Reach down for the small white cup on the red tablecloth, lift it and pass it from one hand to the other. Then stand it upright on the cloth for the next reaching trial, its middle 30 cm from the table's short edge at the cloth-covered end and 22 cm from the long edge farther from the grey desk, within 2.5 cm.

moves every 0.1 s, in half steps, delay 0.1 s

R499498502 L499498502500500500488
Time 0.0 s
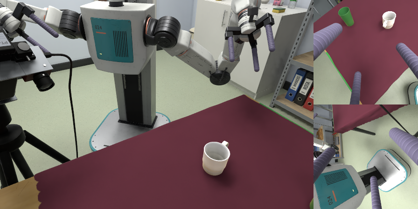C536 R410564413575565486464522409116e307539502 L577569405493555417400502509116e583624497

L491502492502506494500
L475510476507514488475
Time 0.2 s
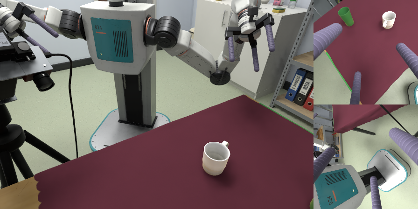C536 R410564413575565486464522409116e307539502 L577569405493555417401503510116e584624497

L457518459511522479500
L441524444515530471487
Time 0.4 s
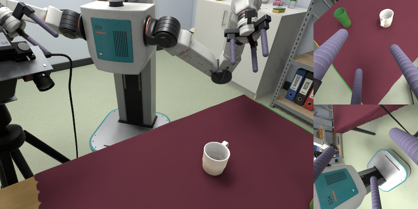C536 R410564413575565486464522409116e307539502 L572571399491560421402510520091e587619495

L436526437518534469500
L434526437518536469487
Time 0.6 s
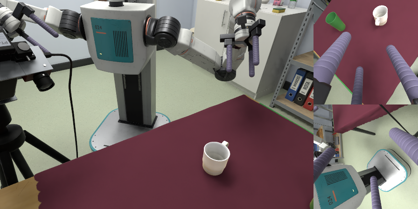C536 R410564413575565486464522409116e307539502 L567574394489565425406518529079e589616494

L434524437516536468500
L434524437516536468488
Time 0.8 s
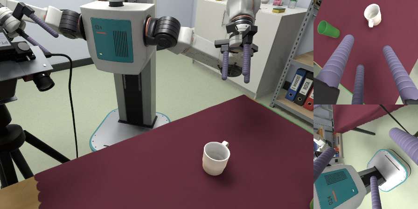C536 R410564413575565486464522409116e307539502 L560577387487572431414526543066e594608489

L436524437518536469500
L437526438517534470500
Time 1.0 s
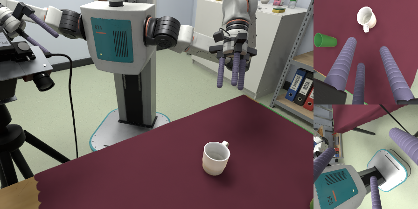C536 R410564413575565486464522409116e307539502 L552580379488578438424533557054e599599482

L439526439515534470500e510420415
L443528441515534470500e498424408
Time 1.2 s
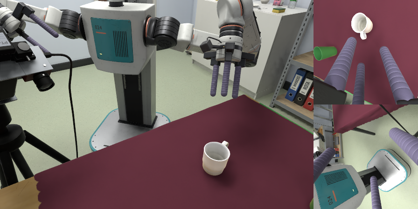C536 R410564413575565486464522409116e307539502 L546583372489583446437536568054e601588473

L447530440515532470500e490418411
L454532445514530473500
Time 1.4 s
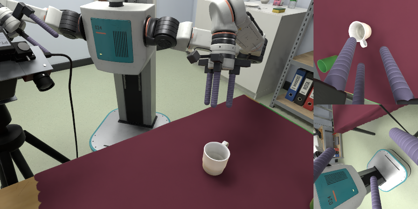C536 R410564413575565486464522409116e307539502 L540587365493588453451538578054e601580463

L463528456511526479500
L473524467506518485500
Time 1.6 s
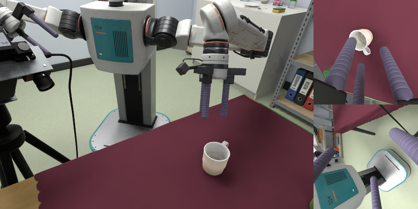C536 R410564413575565486464522409116e307539502 L535591359497591458463538585054e600570455

L484516478
L493506491500502500500
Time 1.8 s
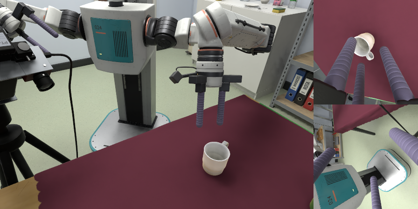C536 R410564413575565486464522409116e307539502 L532594355499592460470538588054e598563449

hold
hold
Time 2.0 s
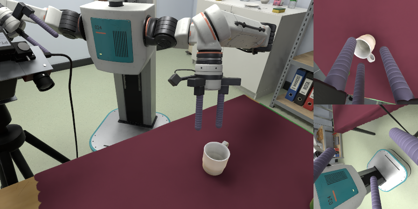C536 R410564413575565486464522409116e307539502 L532594355499592461470537588054e598562449

L501498503498500499500
hold
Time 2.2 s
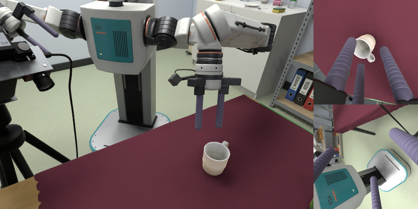C536 R410564413575565486464522409116e307539502 L532594355499592461470537588054e598562449

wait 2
L499496502
L498494504
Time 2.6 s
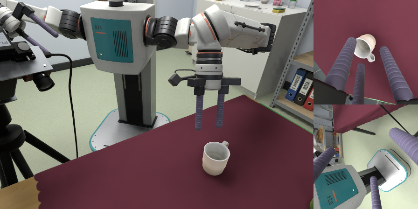C536 R410564413575565486464522409116e307539502 L532594355499592460470538588054e598563449

hold
hold
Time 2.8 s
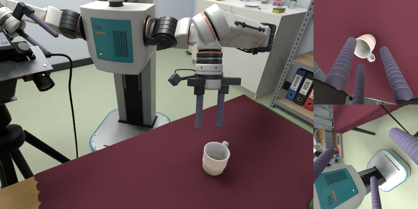C536 R410564413575565486464522409116e307539502 L532594355499592460470538588054e598563449

hold
L501518494
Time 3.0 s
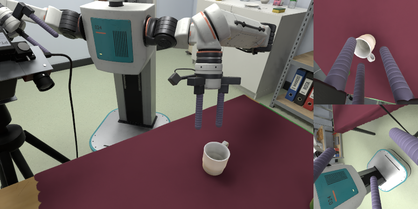C536 R410564413575565486464522409116e307539502 L532594355499592460470538588054e598563449

L500542485500502500500
L500564474
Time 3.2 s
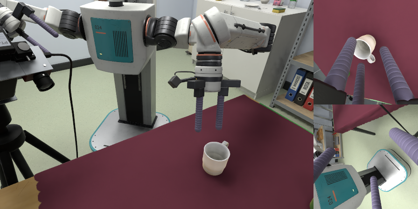C536 R410564413575565486464522409116e307539502 L532599354499592461471538588054e598563449

L499576467
L500570470
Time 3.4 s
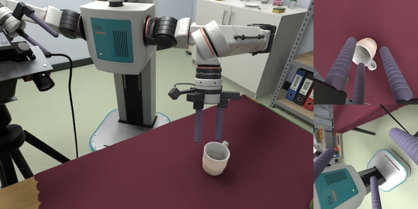C536 R410564413575565486464522409116e307539502 L532605351499592461471537588054e597563448

L501556478
L499538487
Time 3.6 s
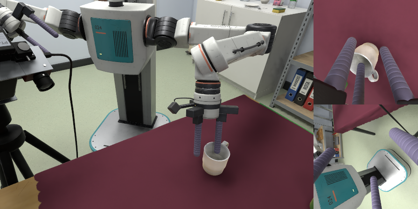C536 R410564413575565486464522409116e307539502 L532612347499592461471537588054e597562447

L499522491
L500508496
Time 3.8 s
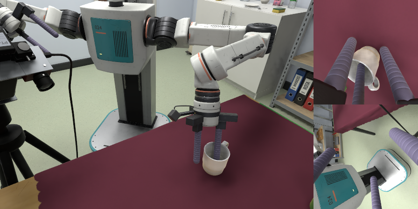C536 R410564413575565486464522409116e307539502 L532617346499592460471538588054e596562446

hold
L499498502
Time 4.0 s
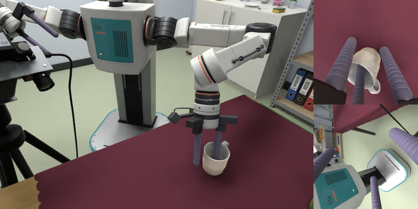C536 R410564413575565486464522409116e307539502 L532617345499592460471538588054e596562445

L499498502500500500460
L499498502500500500460
L501498503500500500460
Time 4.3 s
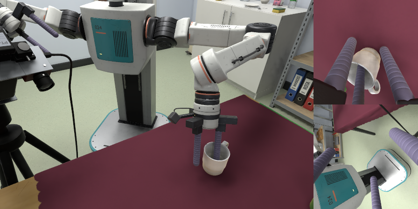C536 R410564413575565486464522409116e307539502 L532617345499592460471537588051e596562445

L501498503500500500460
L499496502500500500473
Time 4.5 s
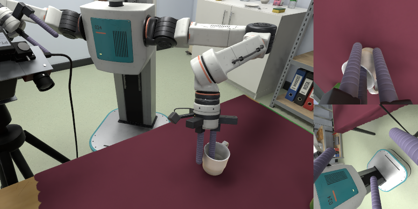C536 R410564413575565486464522409116e307539502 L532617345499592461471537588014e596562445

hold
hold
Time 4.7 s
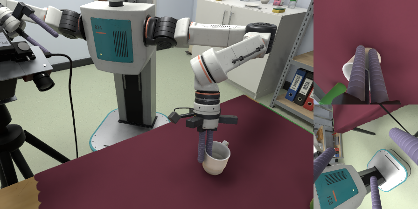C536 R410564413575565486464522409116e307539502 L532617345499592461471537588010e596562445

hold
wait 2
R519504495496500505484 L499478502499498502500
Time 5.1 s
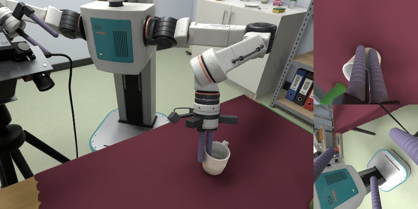C536 R410564413575565486464522409116e307539502 L532617345499592461471537588010e596562445

R542510488489502510468 L498458504498494504500
R564516482484502517500 L499454502499482506500
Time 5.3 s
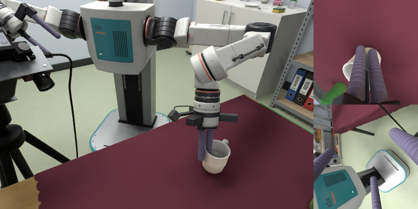C536 R414566412572567483463517409116e309536499 L532613346499592460468537587010e596562446

R579518479481502520460 L497460503499470508500
R586518476477502518471 L497466503498466510500
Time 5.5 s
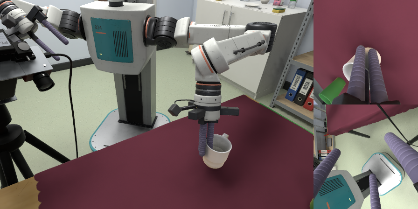C536 R423568409567571478461508408075e312530493 L531609346500592460458536583010e596560445

R586518476475502518476 L497468503498464510500
R586518478474502515500 L494468504500464511500
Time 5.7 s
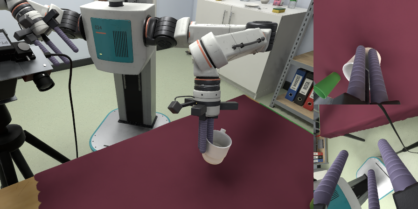C536 R430570407563573473461500408062e315527490 L531607346501591460448535578010e596560445

R586516478473502512483 L491468505500466511500
R586516478471500511500 L491468505500466511500
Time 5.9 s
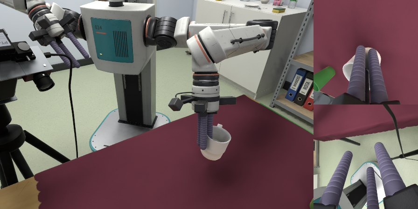C536 R440572404558574466461489409046e321519484 L531603346503592460436533570010e595558444

R583514479471500511500e590418467 L491470505498466510500
R576512480473500508500e598418479 L491474505498468510500
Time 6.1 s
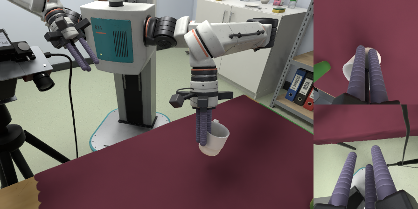C536 R451574401554572457462475411035e335506478 L530600346505591460424529558010e594555442

R569510482473500506500e600426486 L491476507499472508500
R562508483476500505500e600436491 L489478506499476506500
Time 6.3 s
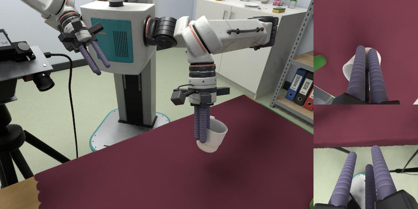C536 R458575399552570452463468413035e340502477 L529598347505591460419527551010e594555442

R552506485479500504500e590450493 L489480506499478506500
R547506488481500503500 L491482505499480506500
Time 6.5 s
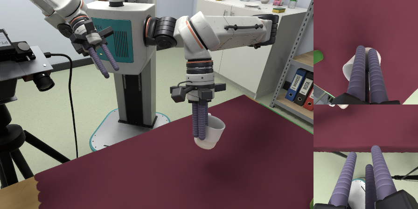C536 R464577397551567446464460416035e351495476 L528596347507592460414525544010e593553440

R545506487481500503500 L491484505499480506500
R546506485480500502500 L489484504499480506500
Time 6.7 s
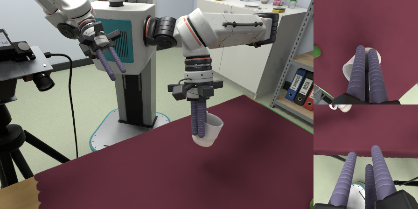C536 R471578395550563441465452419035e362491473 L527594347508592461409522535010e592551439

R548506484478500499500e532522442 L489482506499480506500
R553504484478500499500e534528436 L488482508499478506500
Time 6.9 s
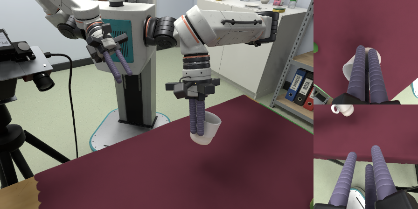C536 R476579393550559436465446423035e366492467 L526593348508592461406520527010e591550438

R556504481476500500500e542532433 L486482507499474506500
R565508476470500500500e560536428 L482480507499470508500
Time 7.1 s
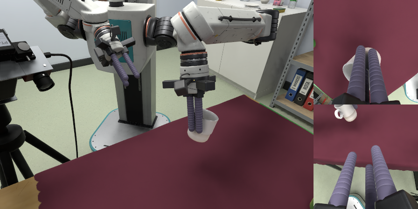C536 R483580390549554431466440428035e371495460 L524591348510592462403518518010e590548437

R572510470466502498500e578534431 L478480510500466511500e486488483
R571508467466502498500 L477482512499464513500
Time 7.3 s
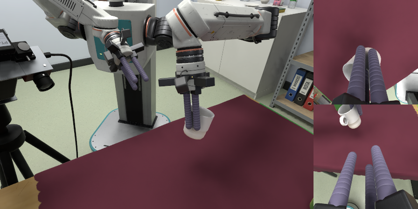C536 R489581388549547427465433434035e374497457 L523589349511592463401515509010e589547437

R564508467466502498500 L477486512500466511500
R556508465469502495500 L476488511499470508500
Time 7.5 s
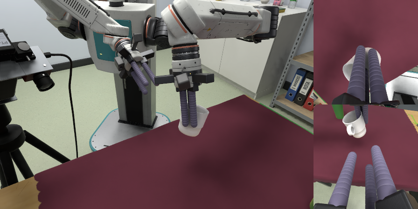C536 R497582384549538421465426443035e384500451 L520588350511593464401510495010e588546435

R545508467477502497500 L479490508499474508500
R531508470 L483494508499480506500
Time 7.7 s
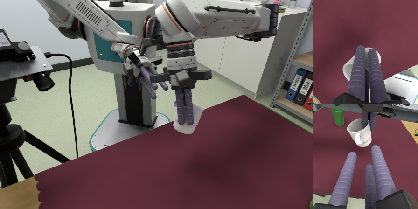C536 R504583379549527417463420452035e397505445 L517587351512593465402506481010e586544432

R516506479 L491496507500488504500
R504500491498500499500 L494496504
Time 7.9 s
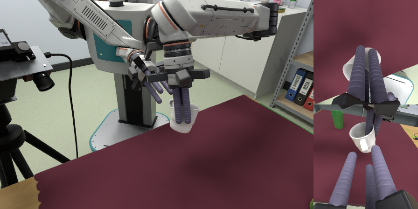C536 R506584376548527417463420453035e399507444 L516587351513593466403504476010e585543432

hold
hold
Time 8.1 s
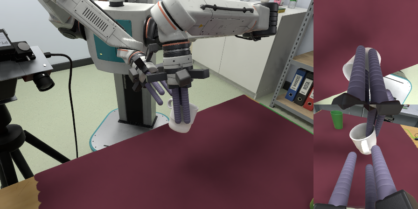C536 R506584376549526417463420453035e399507443 L516587351512593466403504476010e585543432

R499498502
R502500494
R511504481502500501500 L499496502500498500500
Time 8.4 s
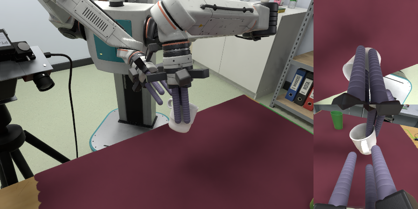C536 R506584376549526416463420453035e400507443 L516587351512593466403504476010e585543432

R516506472
R518506473
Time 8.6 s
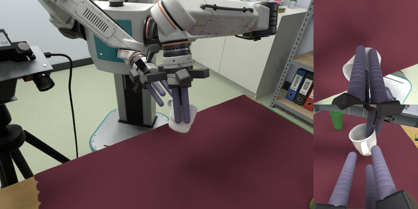C536 R508585372548527417463420453035e401509442 L516587351513593466403504475010e585543432

R514506478
R508504486
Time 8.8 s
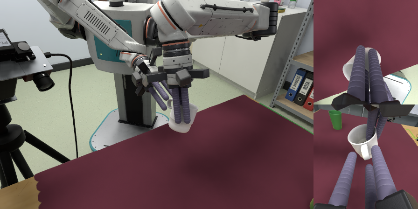C536 R510586370548527417463420453035e402510441 L516587351513593466403504475010e585543432

R503500493
hold
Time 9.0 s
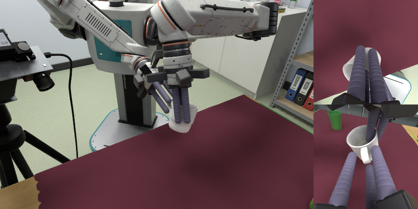C536 R511587368548527417463420453035e403512440 L516587351513593466403504475010e585543432

hold
R498498504501500498472
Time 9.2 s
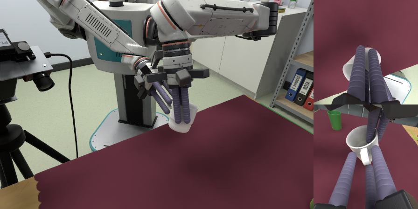C536 R511587367548527417463420453035e403512440 L516587351513593466403504475010e585543432

hold
hold
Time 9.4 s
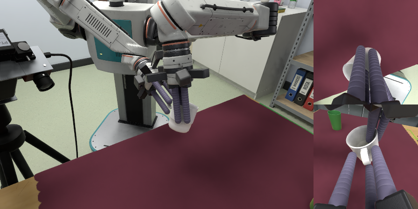C536 R511587368549527417462420452035e402512440 L516587351513593466403504475010e585543432

hold
R501496503 L498498504
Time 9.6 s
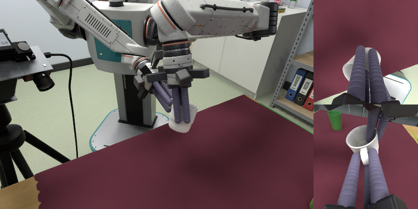C536 R511587367548527417462421452016e402512440 L516587351513593466403504475010e585543432

hold
hold
hold
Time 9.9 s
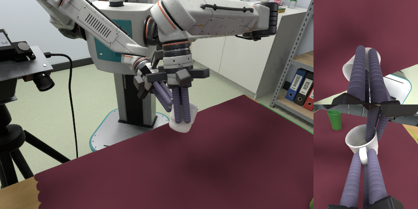C536 R511587367548527417463421452016e402512440 L516587351513593466403504476010e585543432

L497498503500500500538
hold
hold
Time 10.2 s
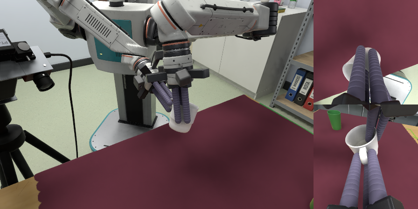C536 R511587368548527417463421452016e402512440 L516587351513593466403504476013e585543432

hold
hold
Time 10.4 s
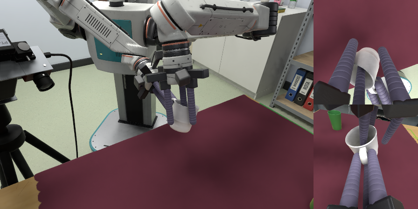C536 R511587367549527417463421452016e402512440 L516587351513593466403504476048e585543432

hold
L499488506
L496466514
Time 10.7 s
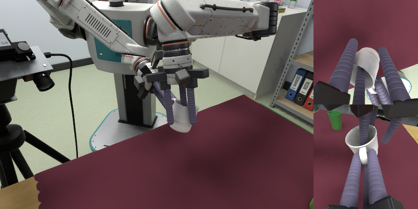C536 R511587367549527417463421452016e402512440 L516587351513593466403504476048e585543432

L497440523
L503418534500502500500
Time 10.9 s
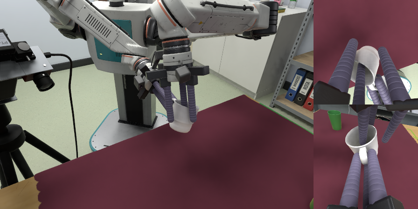C536 R511587367549527417463421452016e402512440 L516584352512593466403504476048e585542432

R509498504501498498500 L512414538500510500516
R532504501506494496500 L524428534500524500500
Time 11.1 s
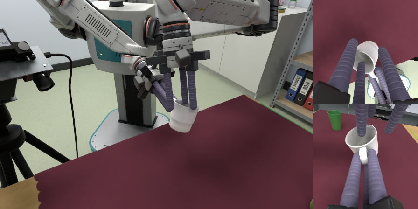C536 R511587367549527417463421452016e402512440 L516575356512593466403504476048e585539434

R559514499512490492500e519534480 L534446532500532500532
R581522498518486488500e525550472 L542460529500532500500
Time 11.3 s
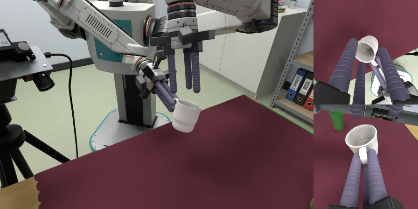C536 R516588367551529419462423448016e405516437 L520566360508593464401504488048e589541440

R592528498519484486500e528564466 L541472526501526498500
R594532499520482485500e530572465 L530482522501520498500
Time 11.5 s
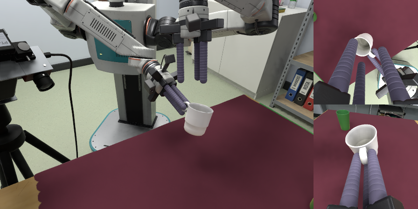C536 R523590367555532423462427443016e406519436 L523563363504593463400503497048e591543442

R589536501522482485500e531576468 L518490514501512498500
R580538502519484486500e532576472 L508494508
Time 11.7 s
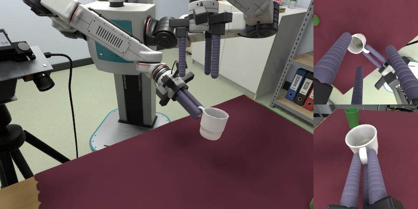C536 R534594366562534429462434435016e410526432 L527561365501593463400504506080e593546444

R571538502516486487500e526584474
R556536502514488488500e515586476 L498498504500500500500
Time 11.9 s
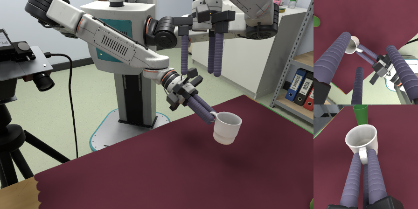C536 R543599366568537436464441428016e414534429 L528560365501593463400504508080e594547445

R540532502513490490500e509580480
R534530502510490491500e502588481
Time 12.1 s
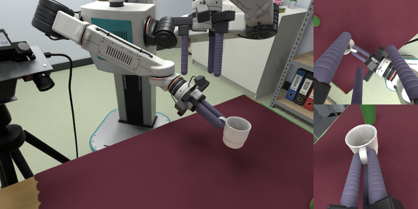C536 R551604366573538443465448422016e416546426 L528560365501593463400504508080e594547445

R527532503507492494500e498596484
R518532503e500592489
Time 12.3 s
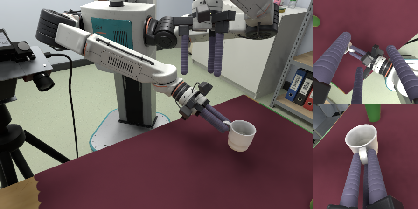C536 R555608366575538447467452419016e416556424 L528560366501593463400504508080e594547445

R510526502501498498500e502572494
R504516502e501548498
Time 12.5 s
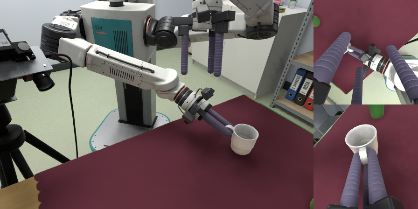C536 R556611366576539448467453418016e416561424 L528560365501593463400504508080e594547445

R499510502e501528498
R499504502e502520501
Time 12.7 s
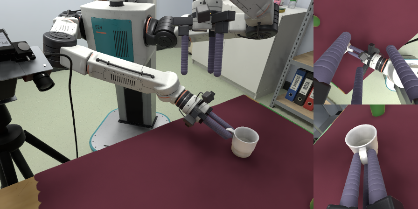C536 R557613366576538448468453418016e415566423 L528560365501593463400504508080e594547445

hold
hold
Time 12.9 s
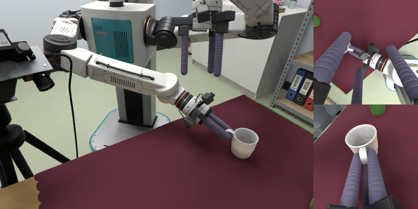C536 R557614366576538448467453418016e415568423 L528560366501593463400504508080e594546445

hold
hold
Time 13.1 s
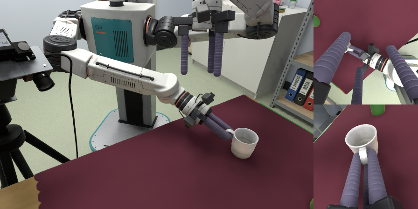C536 R557614366577538448467453418016e415568423 L528560366501593463400504508080e594547445

hold
R498498504
R498496506
hold
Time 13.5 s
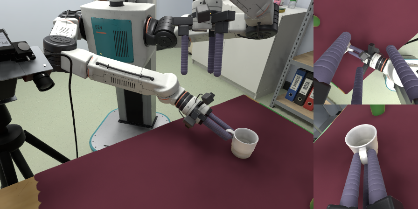C536 R557614366576538448467453418016e415568423 L528560365501593463400504508080e594547445

hold
hold
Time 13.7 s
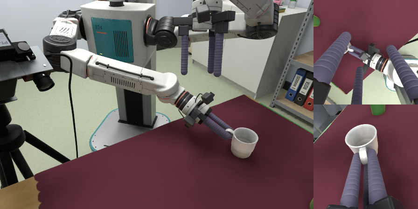C536 R557614366576538448467453418016e415568423 L528560365501593463400504508080e594547445

R497496501500500500522
hold
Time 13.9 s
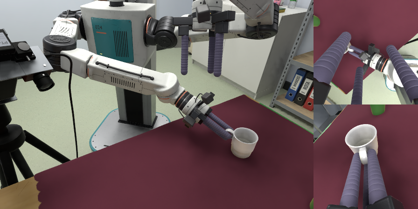C536 R557614366576538448468454418016e415568423 L528560365501593463400504508080e594547445

hold
R498498504
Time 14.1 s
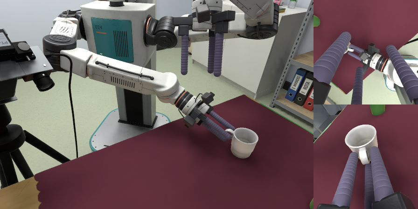C536 R557614366576539448468454418038e415568423 L528560366501593463400504508080e594546445

hold
hold
R491494507
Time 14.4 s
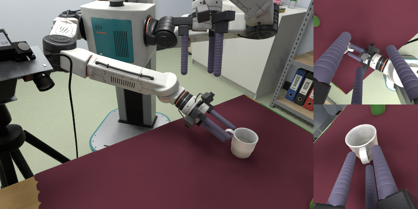C536 R557614366576538448468454418038e415568423 L528560365501593463400504508080e594546445

R477486518
R459476528
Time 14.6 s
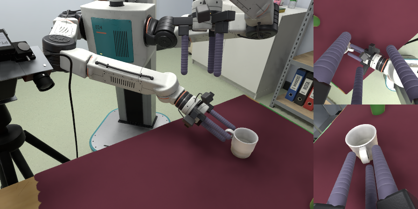C536 R556614367576538448468454418038e414568423 L528560365501593463400504508080e594547445

R444466539
R435454544500500500522
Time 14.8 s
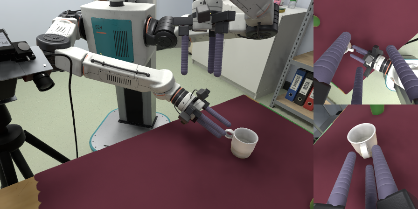C536 R550610370576538448467453418038e405565422 L528560365501593463400504508080e594547445

R434446548
R442444545500500500540
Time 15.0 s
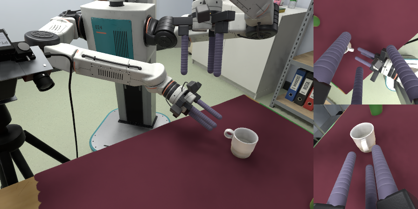C536 R545607374576538448467453418038e401563421 L528560365501593463400504508080e594547445

R455450533500500500540
R472466520500500500520
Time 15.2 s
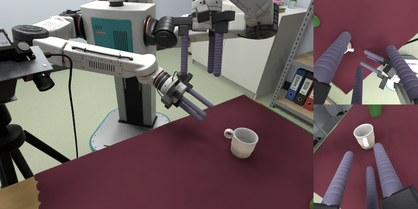C536 R537599380576538448467453418074e391556422 L528560366501593463400504508080e594547445

R490484509
hold
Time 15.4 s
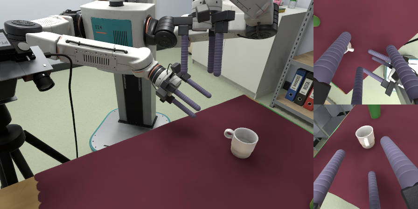C536 R535597381576538448467453418080e390555422 L528560366501593463400504508080e594547445

hold
hold
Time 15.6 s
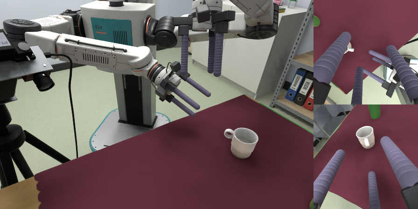C536 R535596381576538448467453418080e390554422 L528560365501593463400504508080e594547445

hold
hold
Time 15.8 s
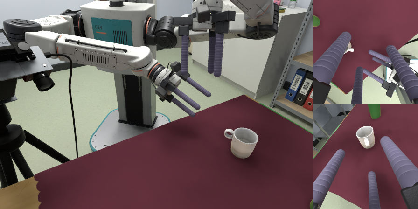C536 R535596381576538448467453418080e390554422 L528560365501593463400504508080e594547445

hold
hold
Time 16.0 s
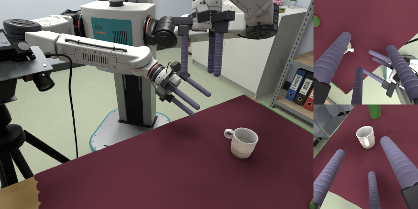C536 R535596381576538448467453418080e390554422 L528560365501593463400504508080e594547445

hold
hold
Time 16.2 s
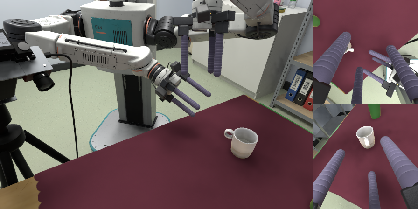C536 R535596381576538448467453418080e390554422 L528560365501593463400504508080e594547445

hold
hold
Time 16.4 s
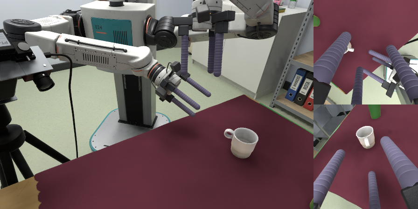C536 R535596381576538448467453418080e390554422 L528560365501593463400504508080e594547445

done
